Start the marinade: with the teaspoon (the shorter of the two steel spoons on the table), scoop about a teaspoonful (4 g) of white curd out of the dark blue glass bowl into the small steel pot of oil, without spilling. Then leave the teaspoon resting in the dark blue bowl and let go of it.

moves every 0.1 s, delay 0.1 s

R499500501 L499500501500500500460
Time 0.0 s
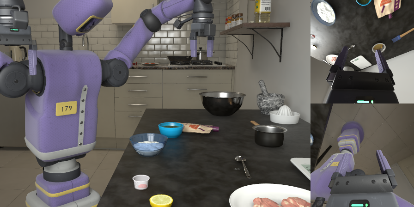C509 R425510417500600500425500434068e371478427 L537502507500600500575500566068e495471541

L499504503500501500460
L499510506500503500460
L499518510500506500460
L499526514500509500460
L500537519500514500500
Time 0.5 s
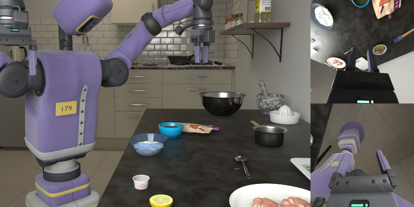C509 R425510417500600500425500434068e371478427 L537509510500600500579500561018e495473545

L501548523500519500500e505529526
L501554522500524500500e504531524
L502556519500529499500e503529519
L503552510501532499500
L503544500501533500500
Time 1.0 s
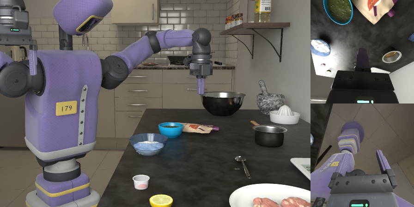C509 R425510418500600500425500434068e371478427 L539539520500600499599500515000e498491559

L504536487501533500500
L506528475500533499500
L507520468502530499500
R498499500 L507513469506525497500
L507509471507520496500e527575465
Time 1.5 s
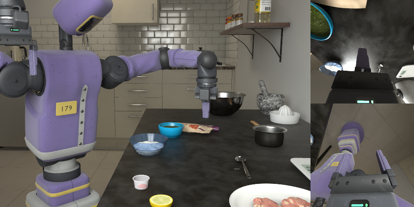C509 R425510417500600500425500434068e371478427 L543554507502600504590500457000e511513552

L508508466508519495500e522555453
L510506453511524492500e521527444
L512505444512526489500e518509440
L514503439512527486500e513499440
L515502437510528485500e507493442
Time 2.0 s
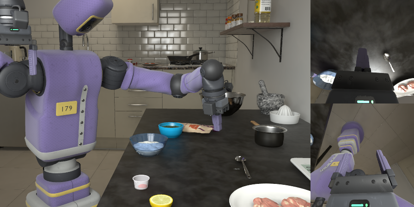C509 R425510417500600500425500434068e371478427 L548558484519597517566500425000e520527530

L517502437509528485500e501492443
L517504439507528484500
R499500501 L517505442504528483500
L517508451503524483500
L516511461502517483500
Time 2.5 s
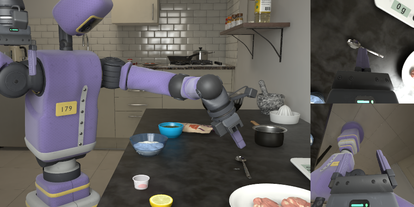C509 R425510417500600500425500434068e371478427 L559561447557582510516501401000e518526498

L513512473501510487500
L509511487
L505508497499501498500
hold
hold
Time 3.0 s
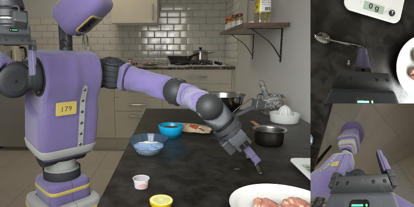C509 R424510417500600500425500434068e371478427 L563566439567574505506500400000e515528491

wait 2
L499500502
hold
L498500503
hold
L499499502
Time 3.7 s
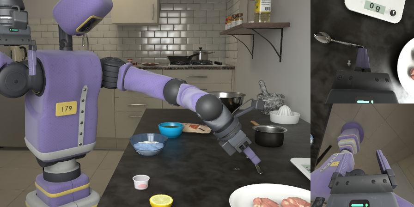C509 R425510417500600500425500434068e371478427 L563566440567574505507500400000e515528492

hold
hold
L503496505
L508494509
L515495515
L520496519
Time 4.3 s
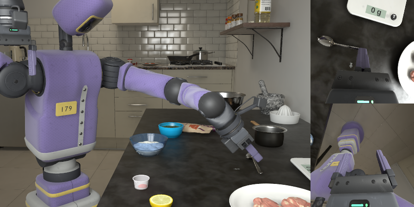C509 R424510417500600500425500434068e371478427 L566565442567574505507500400000e516528493

L516501516
L508505510
L503504505
hold
hold
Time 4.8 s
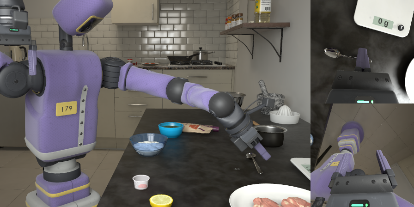C509 R425510417500600500425500434068e371478427 L572566447567574505507500400000e517528497

hold
hold
hold
L498498501
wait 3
L499500501
L499503501
L498505501
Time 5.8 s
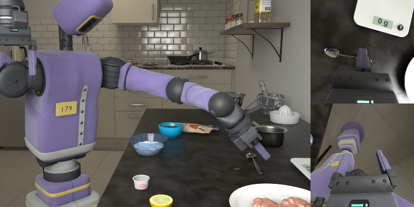C509 R425510417500600500425500434068e371478427 L572566447567574505507500400000e517528497

L498505502
L499504502
L499504501
L499505501
L499505502
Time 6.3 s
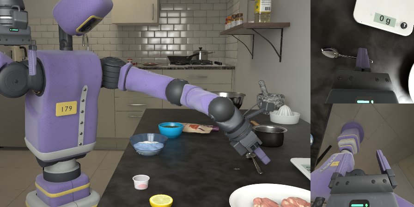C509 R425510417500600500425500434068e371478427 L572569447567574505507500400000e517529496

L499505502
L499504501
L499504501
L498505501
L498505502
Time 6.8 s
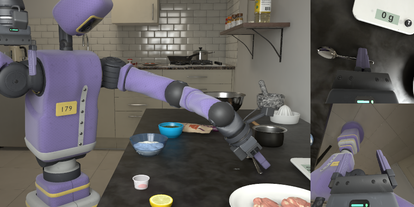C509 R425510417500600500425500434068e371478427 L572572447567574505507500400000e516530496

L499499501
hold
hold
L498499502
hold
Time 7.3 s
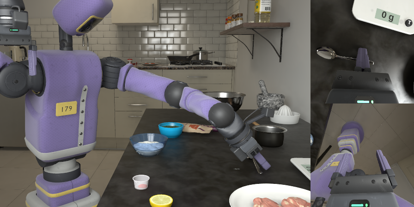C509 R425510417500600500425500434068e371478427 L572572447567574505507500400000e516530496

hold
L495499502
L491499503500499500500
L488499502
L485499502500499500500
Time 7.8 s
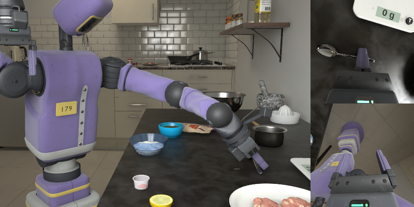C509 R425510417500600500425500434068e371478427 L570572447567574505508500400000e517531498

L482499503500497500500
L481499504500495500500
L481499506500493500500
L481499509500491499500
L482500511500488499500
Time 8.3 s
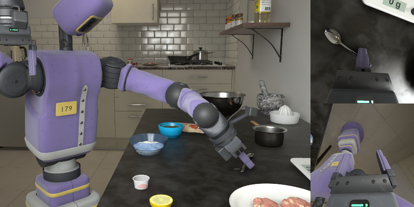C509 R425510417500600500425500434068e371478427 L561572449567574509514500401000e517532499

L483500512501487499500
L484499513501486499500
L486499514500486499500
L491499512500489500500
L495499508501493500500
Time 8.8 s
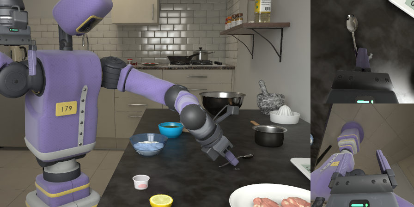C509 R425510417500600500425500434068e371478427 L552572455564572525537499407000e516534499

L497496505501496500500
L498491503500499500529
L499485504
L500482506
L500487508
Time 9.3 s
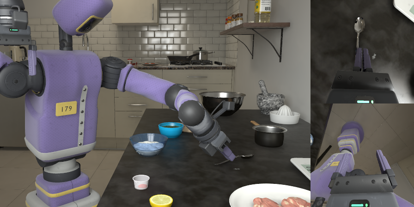C509 R425510417500600500425500434068e371478427 L551567458563572530543500410017e517532500

L500495509
L500499506
hold
L499499501
hold
L499499501500500500490
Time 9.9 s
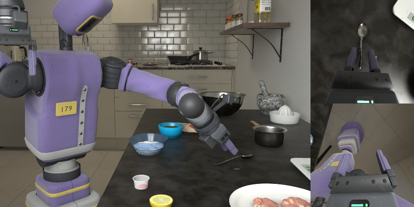C509 R425510417500600500425500434068e371478427 L551565460563572530543500410029e518532502

L498501501498500499500
L497503502495500498500
L497504502494500497500
L497504502494500497500
L497504502495500497500
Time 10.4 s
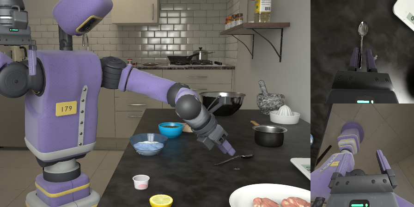C509 R425510417500600500425500434068e371478427 L550567460565572525543492410019e518533505

L497504501495500498500
L497504501495500498500
L498505501
L500506501
L500505501
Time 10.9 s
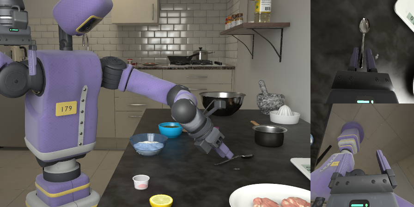C509 R425510417500600500425500434068e371478427 L549570460568571520543484411019e518535508

L499504501
L499505501
L499505501
L499499501
hold
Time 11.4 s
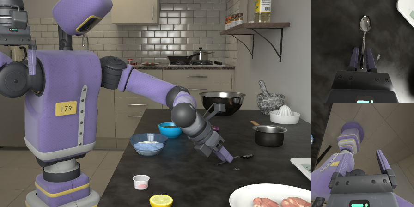C509 R424510417500600500425500434068e371478427 L549572460568571520542484411019e518536507

hold
hold
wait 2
L500499501500500500481
hold
hold
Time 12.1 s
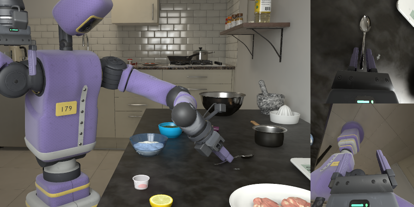C509 R425510417500600500425500434068e371478427 L549572460567571520542484411015e518536507

hold
hold
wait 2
Le503490497
Le505482496
Le505479495
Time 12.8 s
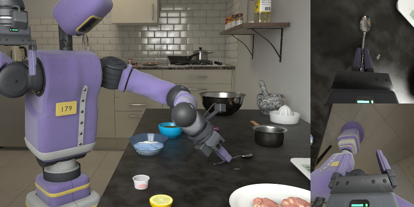C509 R425510417500600500425500434068e371478427 L549572460568571520542484411006e519532507

Le504479494
Le503478493
Le502478492
Le501478491
L499498501e500479492
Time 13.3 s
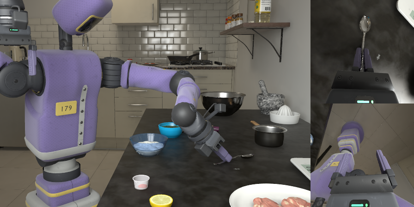C509 R424510417500600500425500434068e371478427 L550572460568571520542484411006e521519504

L499493501e499484493
L498486501
L493477501500498502500
L487468500499495505500e499483498
L478462499499493508500
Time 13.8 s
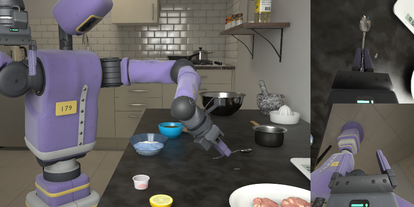C509 R425510417500600500425500434068e371478427 L548566460566572520544485411006e521513504

L468461499499491511500
L458465499498491512500e494477492
L452471500497491511500e491470490
L449477501497491511500e489469491
L447482502498491511500e487471490
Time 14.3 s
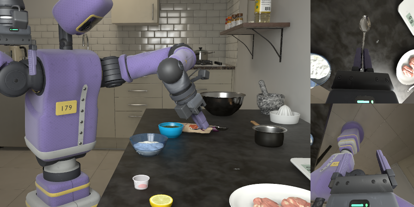C509 R424510417500600500425500434068e371478427 L527546460547585526560491421006e517496501

L445486503497492511500e486473491
L444490503496492511500e488481491
L444494503495491512500e492490492
L445497503494490513500e494495492
L452501503494490513500e497499494
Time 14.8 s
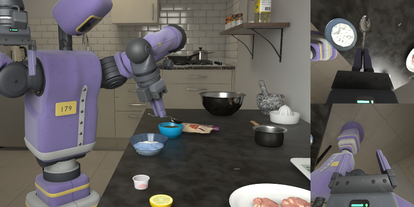C509 R424510417500600500425500434068e371478427 L500541461528593525572498430006e512487498

L461504503493491512500
L476506503494493510500
L489506502496495507500
L496504502e505509501
L498501501499500501500
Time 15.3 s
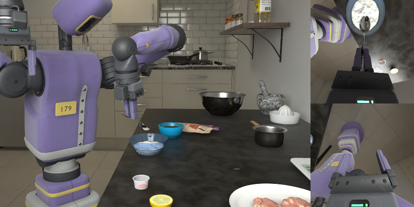C509 R424510417500600500425500434068e371478427 L483543462507598518581505441006e512488498

L499500501
hold
L500500501499500500500
L501504502496500502500
L501509503494500504500
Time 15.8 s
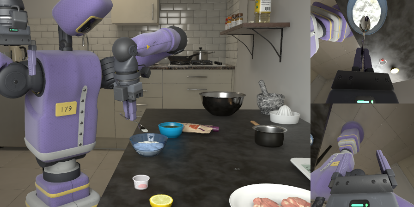C509 R424510417500600500425500434068e371478427 L482543462506598517581505441006e513489498

L501514503493500505500
L501518502493500505500
L501519503495500503500
L501519504499500500500
L502516506503500498500
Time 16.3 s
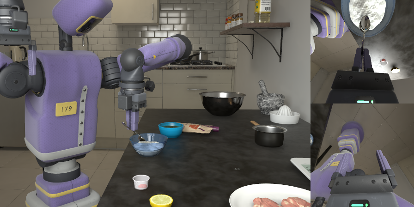C509 R425510417500600500425500434068e371478427 L483553463498600505581505441006e518496504

L504513508505500496500
L506509510507500495500
L506506510509500494500
L504501509512500492500
L503496507514500490500
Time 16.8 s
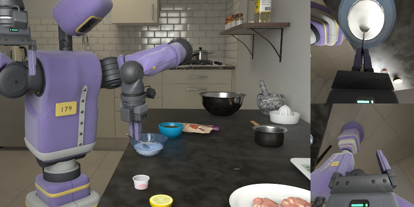C509 R425510417500600500425500434068e371478427 L486559467507598519581505442006e516497499

L501491503515500490500e485491472
L499487500516500490500e482490470
L497488498516500490500
L496492497515500489500
L497497497515500489500
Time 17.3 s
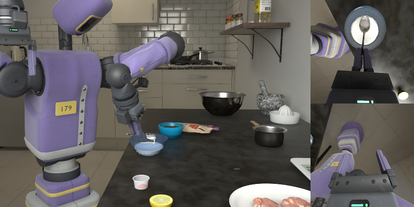C509 R424510417500600500425500434068e371478427 L486554467523587544582507443006e509493486

L498500497515500490500e479503474
L498503498513500492500e477500477
L498505500510500493500
L499503501506500495500
hold
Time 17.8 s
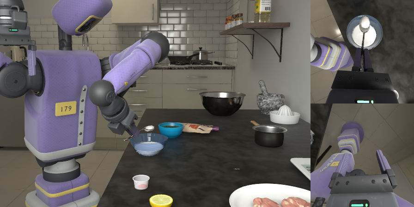C509 R424510417500600500425500434068e371478427 L485555465537567564583506445006e498495473

hold
hold
hold
hold
L501500502
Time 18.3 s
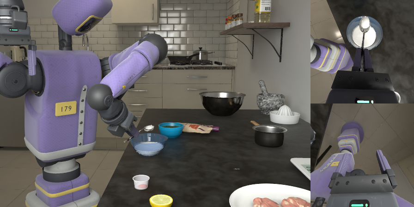C509 R424510417500600500425500434068e371478427 L485555465538565565583506445006e497495472

L502500502
hold
hold
hold
L504499503
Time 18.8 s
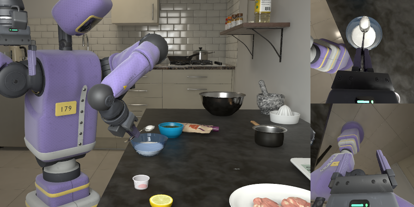C509 R424510417500600500425500434068e371478427 L485555465538565565583506445006e497496472

L509497504500501500500
L514496505500502500500
L519496506500502500500
L527494509500502500500
L533493511500503500500
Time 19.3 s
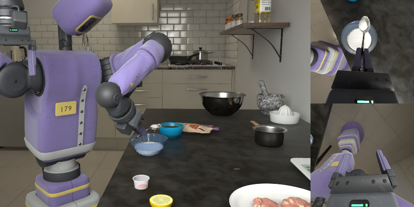C509 R424510417500600500425500434068e371478427 L491554467539566565582506443006e501494476

L537494511500503500500
L540495512500504499500e514495522
L541495512500504499500e512495522
L541495512500504499500
L542496512500504499500
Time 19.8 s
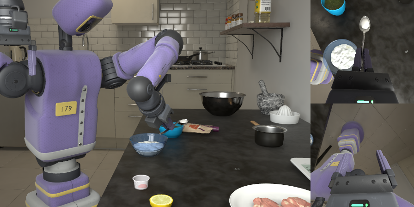C509 R424510417500600500425500434068e371478427 L514551473543566562579507439006e511492491

L542497512500504499500
L541498512500503499500
L541499512500503499500
L542499512500504500500e506504513
L541500512500504500500e506506513
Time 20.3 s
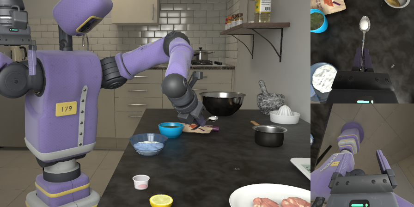C509 R425510417500600500425500434068e371478427 L535550478546566560575507435006e515493500

L541500512499504499500e508512513
L541501512499504499500e509518513
L541502512500504499500e508521512
L541503512500504499500e506519507
L539503511500504498500e504516502
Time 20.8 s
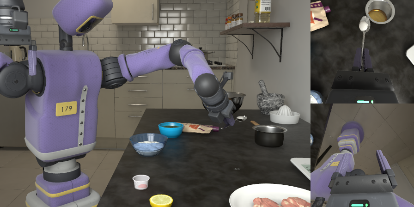C509 R425510417500600500425500434068e371478427 L558551484549566556571507430006e520500508

L535503510500504498500e504517499
L528502508500503499500e503514497
L521502507500503499500
L515501505
L510500503
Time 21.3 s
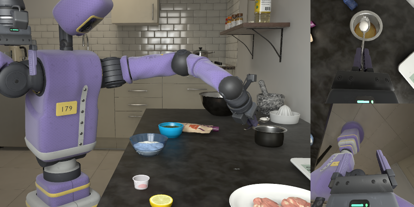C509 R425510417500600500425500434068e371478427 L577553489553565554567507426006e521507509

hold
L500499501
hold
hold
hold
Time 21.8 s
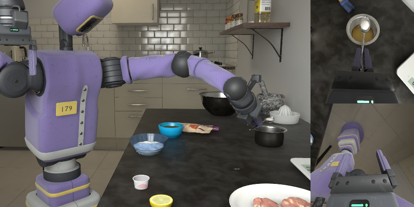C509 R425510417500600500425500434068e371478427 L579554490554565553566506426006e521508509

hold
L498499500
L497499500
L497499500
hold
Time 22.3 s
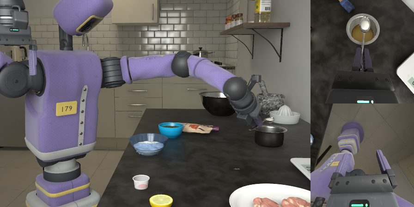C509 R425510417500600500425500434068e371478427 L579554489554565553566506425006e521508509

hold
hold
hold
hold
hold
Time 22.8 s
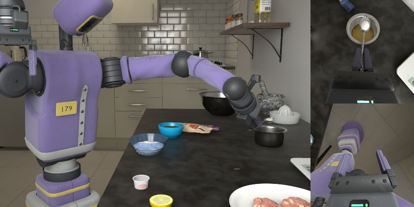C509 R425510417500600500425500434068e371478427 L579554489554565553566506426006e521508509

L498497501495501500500
L498495501490501500500
L497493501486500500500
L498493501483500499500
L498493501482499499500
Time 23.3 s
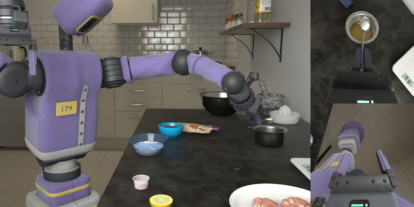C509 R425510417500600500425500434068e371478427 L578552489554572544566496425006e522506515

L498492501482498499500
L499492501482498499500
L499493501482498499500
L499492501482497499500
L499492501482496500500
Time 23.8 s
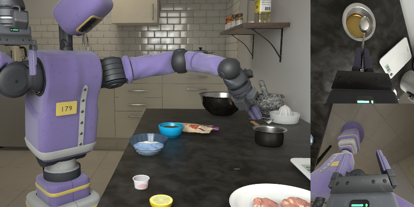C509 R425510417500600500425500434068e371478427 L578548490555582518568470433006e521506528

L499493502482496500500
L499493502482495499500
L500493502482494499500
L500493502483494500500
L500493503483493500500
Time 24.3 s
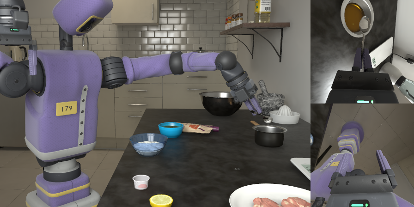C509 R425510417500600500425500434068e371478427 L579545490555584494573449454006e518508538

L501493503483493500500
L501493503483493501500
L500494503484492501500
L500495502487493501500
L500496502491494501500
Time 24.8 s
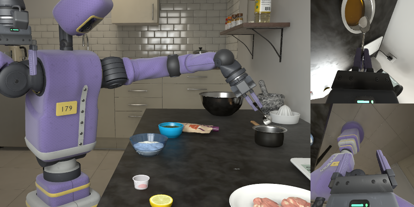C509 R425510417500600500425500434068e371478427 L580542492555580475578440482006e515511545

L499497501495497500500
hold
hold
hold
hold
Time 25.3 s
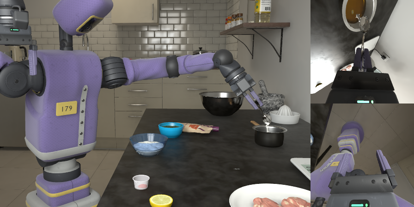C509 R425510417500600500425500434068e371478427 L580541492556578471579440492006e515512546

hold
hold
hold
hold
hold
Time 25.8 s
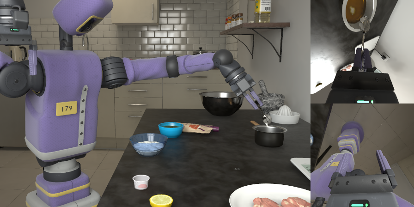C509 R425510417500600500425500434068e371478427 L580541492556578471579440492006e515512546

L495496499502500502500
L489492496505501504500
L478488492508502506500
L468486489510502508500
L457485485511500510500
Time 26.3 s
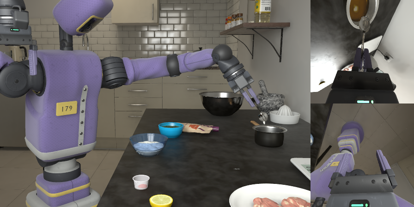C509 R425510417500600500425500434068e371478427 L575538490551582476582445486006e515510544

L448486482511499512500e505482482
L443489481511498513500
L441491481510496513500
L440494480509495514500
L440497481508495515500
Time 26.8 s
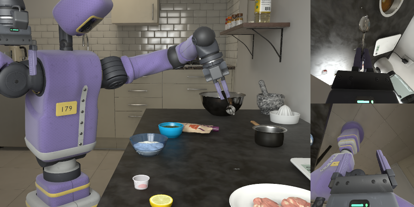C509 R425510417500600500425500434068e371478427 L548532481534594495592466480006e518502536

L440501481507494516500e502484470
L439503482507493517500
L439507482505492517500
L440512483504490517500
L446519485503484511500
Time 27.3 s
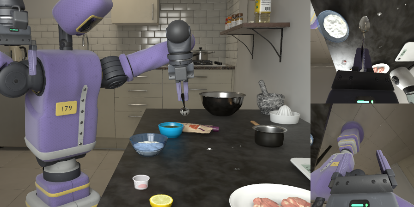C509 R425510417500600500425500434068e371478427 L512533469503599511600498492006e519495518

L455526488502480505500e499500476
L472530493502485502500e500504482
L488530498501492501500e502509490
L496527500
L499522501
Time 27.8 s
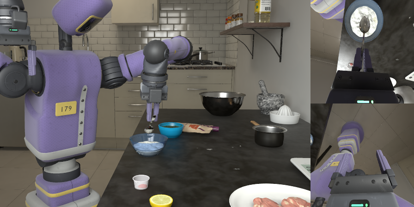C509 R424510417500600500425500434068e371478427 L497547465494599515599504515006e519496511

L499517501
L499513501
L499510501
L500507501
L500505501
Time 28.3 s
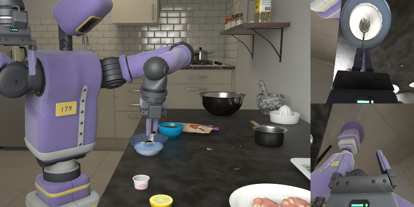C509 R424510417500600500425500434068e371478427 L496556465493599515599505515006e520501509

L499503501
L499502501
L500502501
hold
hold
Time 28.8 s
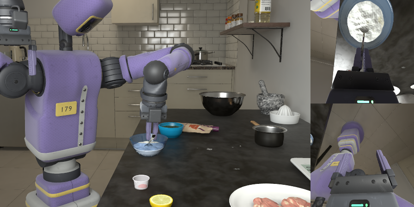C509 R424510417500600500425500434068e371478427 L496558465493599515599505516006e520502509

hold
hold
hold
L500500502
L501500502
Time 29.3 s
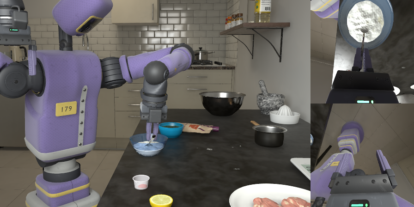C509 R425510417500600500425500434068e371478427 L496558465493599514599505516006e520502509

hold
hold
hold
hold
hold
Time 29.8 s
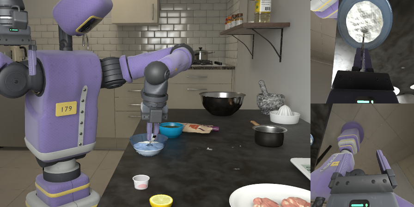C509 R425510417500600500425500434068e371478427 L497558465493599514599505516006e520502510

hold
hold
L499500501500500500519
hold
hold
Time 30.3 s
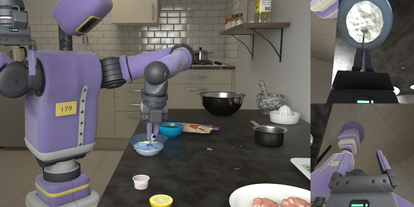C509 R425510417500600500425500434068e371478427 L497559465493599515599505516014e520502510

L500499501
L500497501
L499493501
L499487501
L499479502
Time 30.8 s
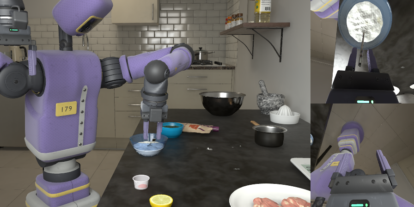C509 R425510417500600500425500434068e371478427 L497557465493599515599505516025e520501510

L497471505
L493463510
L490462514e495482510
L489468516
L490477515
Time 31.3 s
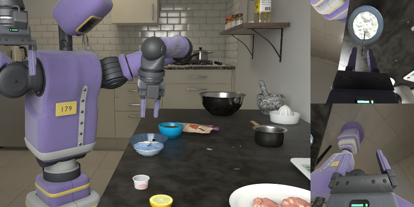C509 R424510417500600500425500434068e371478427 L494539469493599514599504516025e518493515

L493486511
L495492507
hold
L499499502
hold
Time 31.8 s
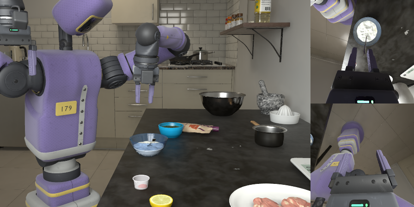C509 R425510417500600500425500434068e371478427 L491534473493599514599505516025e517491517

hold
hold
hold
hold
hold
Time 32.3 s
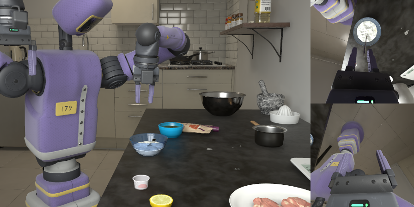C509 R425510417500600500425500434068e371478427 L491534473493599515599505516025e517491517

hold
hold
hold
hold
hold
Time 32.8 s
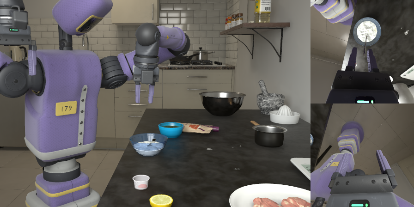C509 R425510417500600500425500434068e371478427 L491534473493599515599505516025e517491517

hold
hold
hold
hold
hold
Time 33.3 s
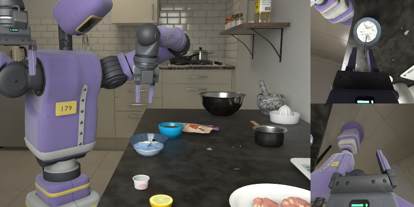C509 R425510417500600500425500434068e371478427 L491534473493599515599505516025e517491517

hold
hold
hold
hold
hold
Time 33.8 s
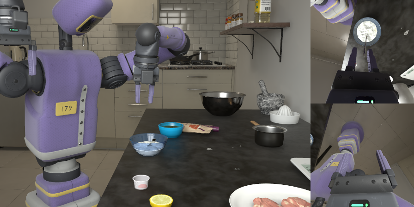C509 R425510417500600500425500434068e371478427 L491534473493599515599505516025e517491517

hold
hold
hold
hold
hold
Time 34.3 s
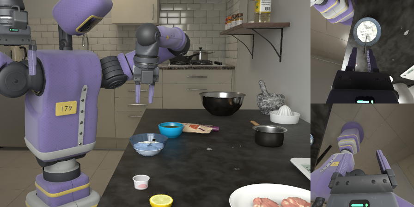C509 R425510417500600500425500434068e371478427 L491534473493599515599505516025e517491517

hold
hold
hold
hold
hold
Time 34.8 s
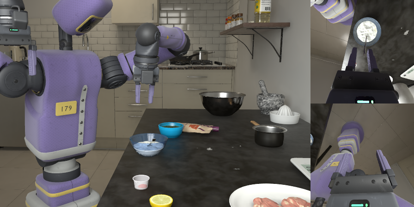C509 R425510417500600500425500434068e371478427 L491534473493599515599505516025e517491517

hold
hold
hold
hold
hold
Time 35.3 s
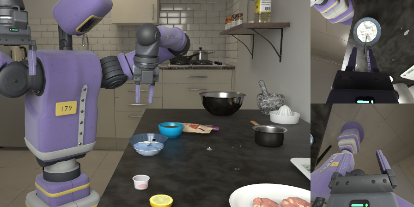C509 R425510417500600500425500434068e371478427 L491534473493599515599505516025e517491517

hold
hold
hold
hold
hold
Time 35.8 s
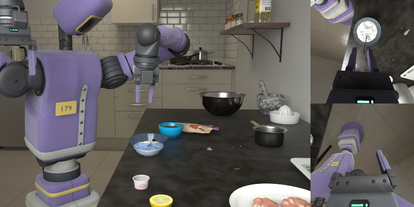C509 R425510417500600500425500434068e371478427 L491534473493599515599505516025e517491517

hold
hold
hold
hold
hold
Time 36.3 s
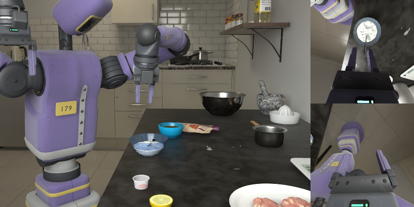C509 R425510417500600500425500434068e371478427 L491534473493599515599505516025e517491517

hold
hold
hold
hold
hold
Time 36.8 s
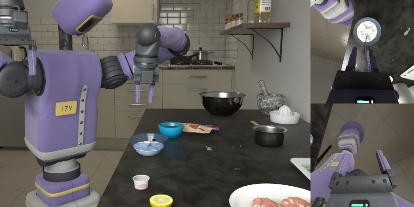C509 R425510417500600500425500434068e371478427 L491534473493599515599505516025e517491517

hold
hold
hold
L501502497
L504505491
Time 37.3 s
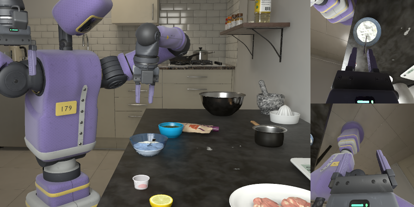C509 R425510417500600500425500434068e371478427 L491534473493599515599505516025e517491517

L508512483501500499500
L511520477
L511529476502500498500
L509535481502500497500
L506534489501500497500e500510483
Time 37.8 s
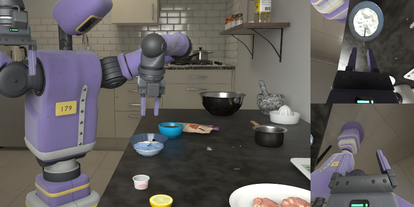C509 R425510417500600500425500434068e371478427 L496543463494598517599503516025e518494508

L503529497e501509491
L500521501
L499516503
L500512503500500500500
L500509503
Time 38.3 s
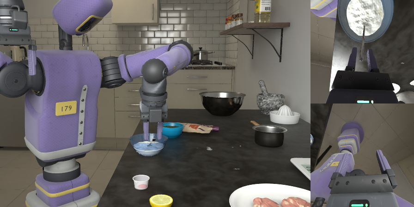C509 R424510417500600500425500434068e371478427 L497557460497598519599500516025e519500503

L499505502
L499503502
hold
hold
L500500501500500500475
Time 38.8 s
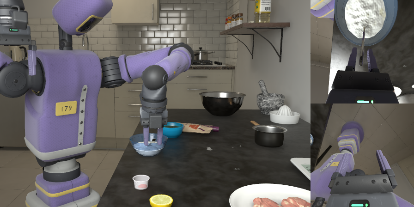C509 R424510417500600500425500434068e371478427 L497561461497598519599500516025e519501503

hold
hold
L499499501
hold
hold
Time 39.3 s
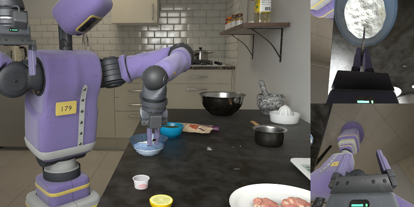C509 R424510417500600500425500434068e371478427 L497561461497598519599500516007e519501503

L499496501
L498492501
L498488502501500500500
L499486502503500500500
L499488502508500501500
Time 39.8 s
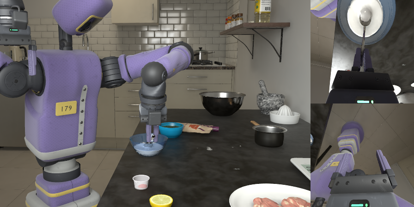C509 R424510417500600500425500434068e371478427 L497557461497598520599500516007e518499503

L500492501513500502500
L500495500516500503500
L499497500517500503500
L499500501518500503500
L500502501518500503500
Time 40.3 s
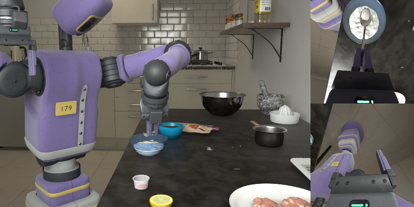C509 R424510417500600500425500434068e371478427 L497554461492588546599500516007e514501491

L500504501517500503500e487508473
L499507501517500502500e484507473
L499508501515500502500e485511475
L500507501512500502500
L500504502507500501500
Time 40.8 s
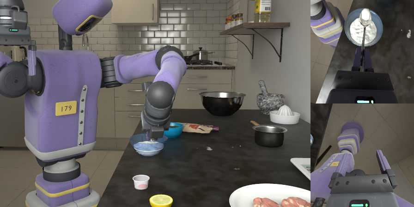C509 R424510417500600500425500434068e371478427 L497557460488569572599500516007e508506479

hold
hold
hold
hold
hold
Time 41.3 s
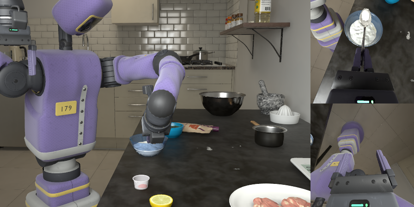C509 R424510417500600500425500434068e371478427 L497558460488566574599500516007e507507478

hold
hold
hold
Le496497495
Le493491493
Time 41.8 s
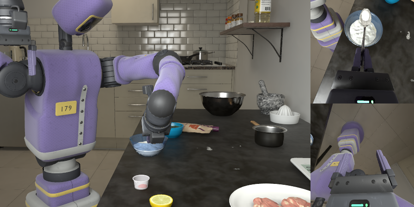C509 R424510417500600500425500434068e371478427 L497558460488566574599500516007e507507478

L502498502500501500500
L506497503500503500500
L512497505500505500500
L519495507500508500500e499494502
L527493510500511500500
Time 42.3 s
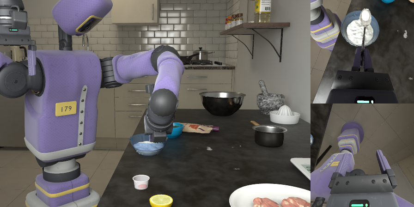C509 R424510417500600500425500434068e371478427 L500557461491566575599500512007e506503478

L534492512500514499500
L540493513500515499500
L543494514500516500500
L545495516500517500500
L545496517500517499500
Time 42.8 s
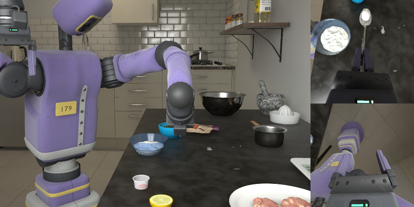C509 R424510417500600500425500434068e371478427 L522553467512566574599501484007e511500485

L544497517500516499500
L544498517500516499500
L544500517500516499500
L544501518500515499500
L543501518500515499500e510509517
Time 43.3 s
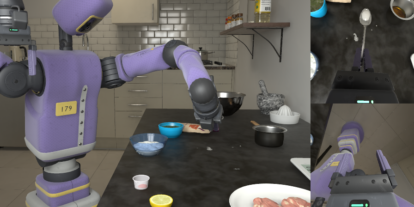C509 R425510417500600500425500434068e371478427 L546553476533566568590501456007e516499495

L543502518500516499500e511514522
L541503518500516499500e510515521
L539503518500515499500e509516521
L534503516500513499500e507514517
Re503499499 L528503514500511499500e504511512
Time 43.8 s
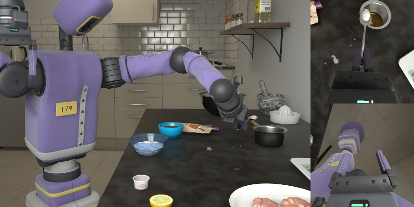C509 R425510417500600500425500434068e371479427 L569555485550566556574501433007e521506507

L520502510500508499500
L513502507500506499500
L507501505
L502499502
hold
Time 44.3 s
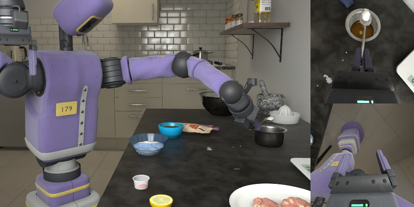C509 R425510417500600500425500434068e371478427 L578556489556565550566500425007e522508510

hold
L498499501
hold
hold
hold
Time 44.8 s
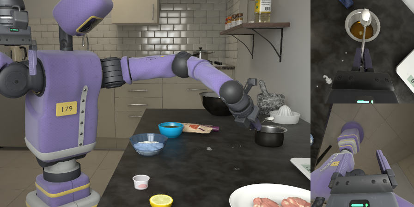C509 R425510417500600500425500434068e371478427 L578556489557565550566500425007e522508510

hold
L498499500
hold
L498499501
hold
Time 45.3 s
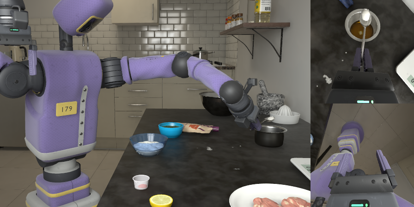C509 R425510417500600500425500434068e371478427 L578556489557565550566500425007e522508510

hold
L498497500495501499500
L498495500490501498500
L498494500486501498500
L498493500484500497500
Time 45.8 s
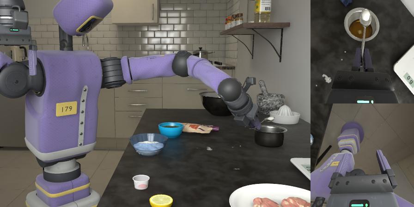C509 R425510417500600500425500434068e371478427 L578555488558568545566494425007e522507514

L498493499483499497500
L498493499482499497500
L499493500482499497500
L499492500482498497500
L499492500482497497500
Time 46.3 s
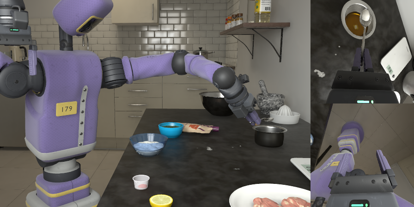C509 R425510417500600500425500434068e371478427 L577552488561576521565466432007e521507527

L499492500483497497500
L499492500483496497500
L499492501482496497500
L500492501483495497500
L500492501483495497500
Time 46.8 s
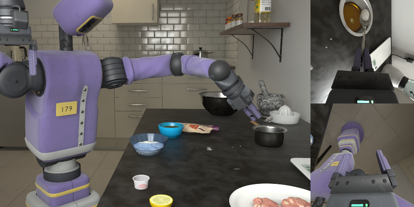C509 R425510417500600500425500434068e371478427 L577548488565576497567441455007e518510539

L500493501483494497500
L500493502483494498500
L501493502484493498500
L501492502484493498500
L501492502484492498500
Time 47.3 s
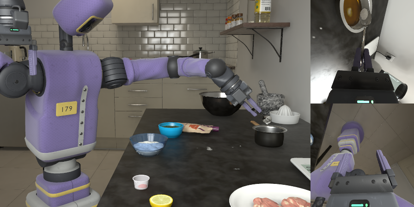C509 R425510417500600500425500434068e371478427 L578544488569570484568429481007e516512544

L501492502484492498500
L501492502484491498500
L501493503485491499500
L501495503488493499500
L500496502491494499500
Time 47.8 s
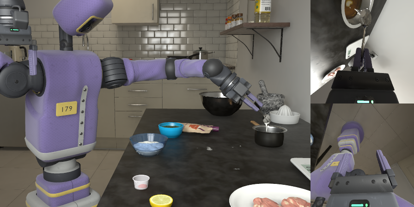C509 R425510417500600500425500434068e371478427 L580540489575561475566427517007e513514549

L499497501
L499498501498499500500
L499498500
hold
hold
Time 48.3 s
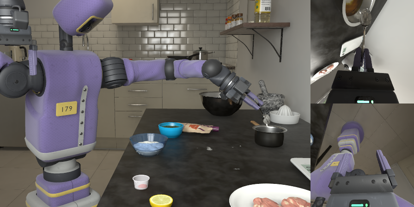C509 R425510417500600500425500434068e371478427 L580540490576559474565428525007e513514549

hold
hold
hold
hold
hold
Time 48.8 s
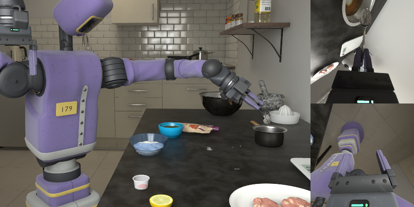C509 R425510417500600500425500434068e371478427 L580540490576559474565428525007e513514549

hold
hold
hold
hold
hold
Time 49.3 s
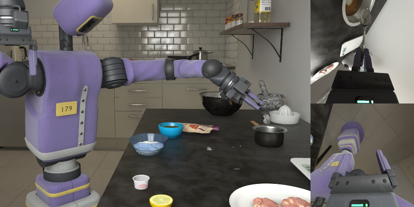C509 R425510417500600500425500434068e371478427 L580540490576559474565428525007e513514549

hold
hold
hold
hold
hold
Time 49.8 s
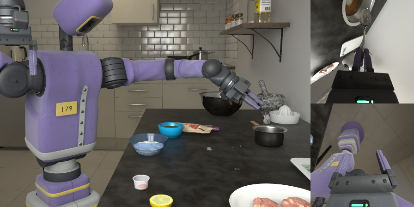C509 R425510417500600500425500434068e371478427 L580540490576559474565428525007e513514549

hold
hold
hold
hold
hold
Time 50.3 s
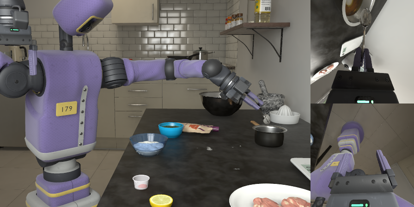C509 R425510417500600500425500434068e371478427 L580540490576559474565428525007e513514549

hold
hold
hold
hold
hold
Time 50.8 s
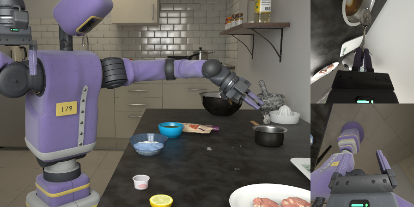C509 R425510417500600500425500434068e371478427 L580540490576559474565428525007e513514549

hold
hold
hold
hold
L498500500504502500500
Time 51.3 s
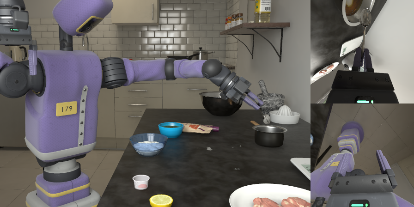C509 R425510417500600500425500434068e371478427 L580540490576559474565428525007e513514549

L497501499508505501500
L495502498514509502500
L494503497519513503500
L493505497523514504500
L493506498526514505500
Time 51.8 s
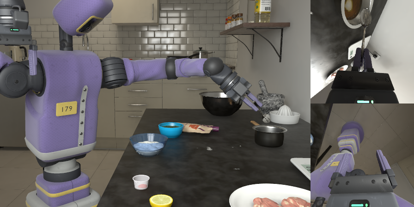C509 R425510417500600500425500434068e371478427 L579541489571567477569427501007e514513547

L494506499527513505500
L494507500527512506500e508488477
L494508501528511506500
L495508502528509506500
L495509502529507507500
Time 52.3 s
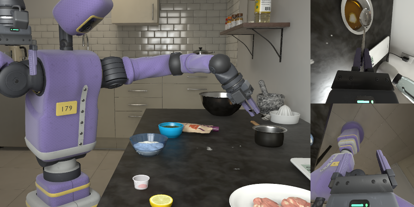C509 R425510417500600500425500434068e371478427 L576546488560580499569448451007e518508537

L495509503529506507500
L496509503527505507500
L497508503524504506500
L497506503518502504500
L497503503512501503500
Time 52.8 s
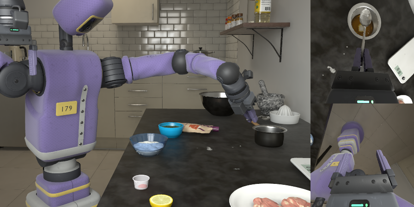C509 R425510417500600500425500434068e371478427 L575551490551579535566490426007e521506521

hold
L499499501501500500500
hold
hold
L493498498500499500500
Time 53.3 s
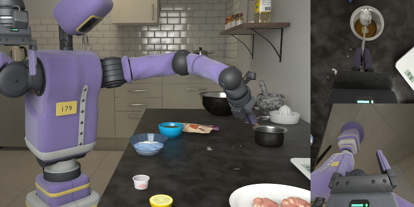C509 R425510417500600500425500434068e371478427 L575552490549576543566500425007e522507517

L487497496500497500500
L480495493500495500500
L472494489500493500500e499494488
L462493485500490500500e498492485
L455493483500488500500
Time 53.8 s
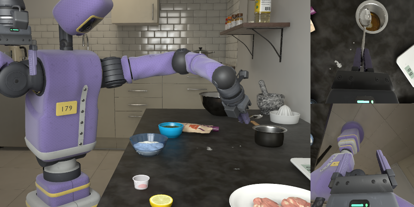C509 R425510417500600500425500434068e371478427 L567551487547575546571500430007e521505516

L450494481500488501500e497494477
L448495481500488501500e494488475
L447495481500487501500e491484471
L447496481500487501500e489485468
L447498481500486501500e487488467
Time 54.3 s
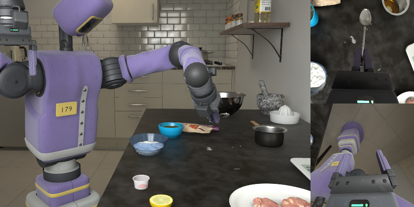C509 R425510417500600500425500434068e371478427 L540548476536575555585499447007e519499505

L447499481500485501500e485491467
L448499481497484502500e486494472
L449498482494483503500e489497479
L454496484488483504500e494496491
L461494487483483504500
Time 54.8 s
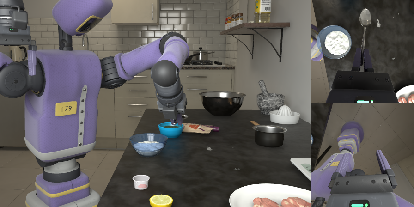C509 R424510417500600500425500434068e371478427 L509547465516579558597499475007e511493491

L471493491480483504500
L479493494479484503500
L486495498479483501500
L492499501480482500500
L497510502486487500500
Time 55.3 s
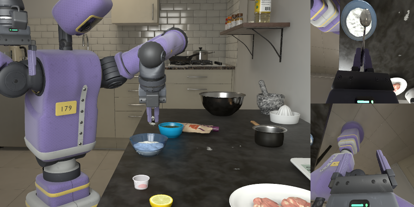C509 R424510417500600500425500434068e371478427 L497544461500596527600499506007e515490502

L499520502493493500500
L500522501
L500520501
L499516501
L499512502
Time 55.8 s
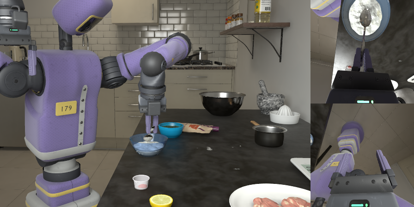C509 R425510417500600500425500434068e371478427 L496554461497598518599500516007e517495504

L500509502
L500508501
L500505501
L500503501
L499502501
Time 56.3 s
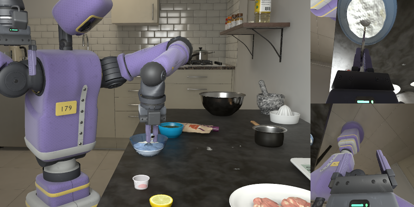C509 R424510417500600500425500434068e371478427 L496559461498598518599500516007e518497503

L499502501
hold
L500500501
hold
hold
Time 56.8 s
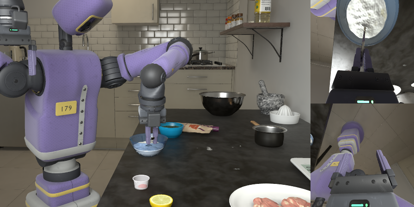C509 R424510417500600500425500434068e371478427 L496560461498598518599500516007e518497503

hold
hold
hold
L501500502
hold
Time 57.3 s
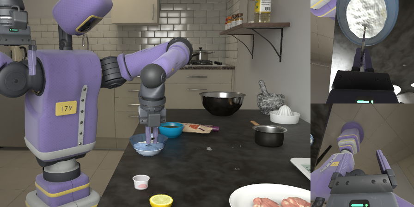C509 R424510417500600500425500434068e371478427 L496560461498598518599500516007e518497503

hold
hold
L499499501500500500518
hold
hold
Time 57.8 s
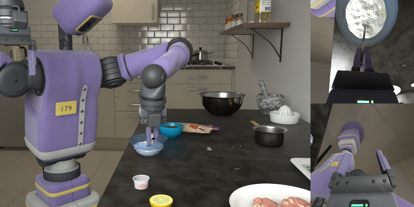C509 R424510417500600500425500434068e371478427 L497560461498598518599500516009e518497503

hold
hold
hold
L500497501
L500493501
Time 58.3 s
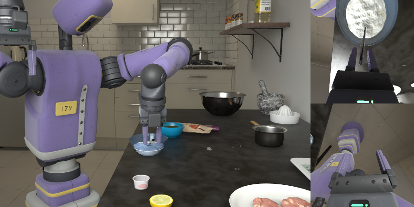C509 R424510417500600500425500434068e371478427 L497560461498598518599500516025e518497503

L499486501
L498477502
L496468506
L493462511
L491463515
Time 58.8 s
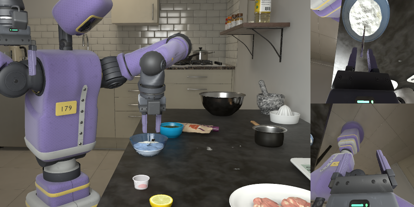C509 R424510417500600500425500434068e371478427 L496548463498598517599500516025e517491507

L490470517e495486514
L491479515
L494486511
L496493507
hold
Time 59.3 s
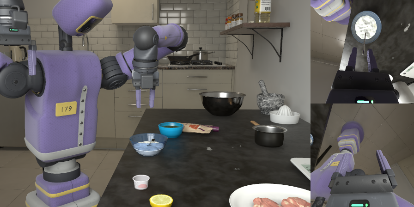C509 R424510417500600500425500434068e371478427 L492535469498598517599500516025e515487512

hold
L500499501
hold
hold
hold
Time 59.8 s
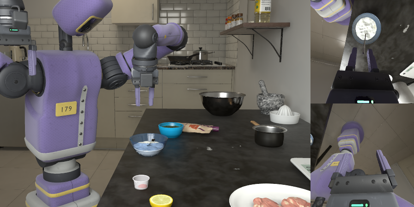C509 R424510417500600500425500434068e371478427 L491535470498598518599500516025e515486513

hold
hold
hold
hold
hold
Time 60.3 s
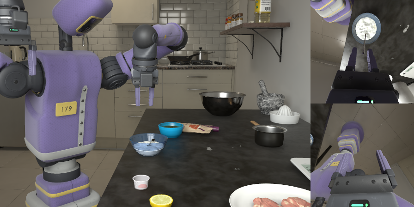C509 R424510417500600500425500434068e371478427 L491535470498598518599500516025e515486513

hold
hold
hold
hold
hold
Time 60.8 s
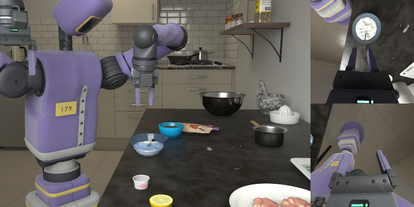C509 R424510417500600500425500434068e371478427 L491535470498598518599500516025e515486513

done
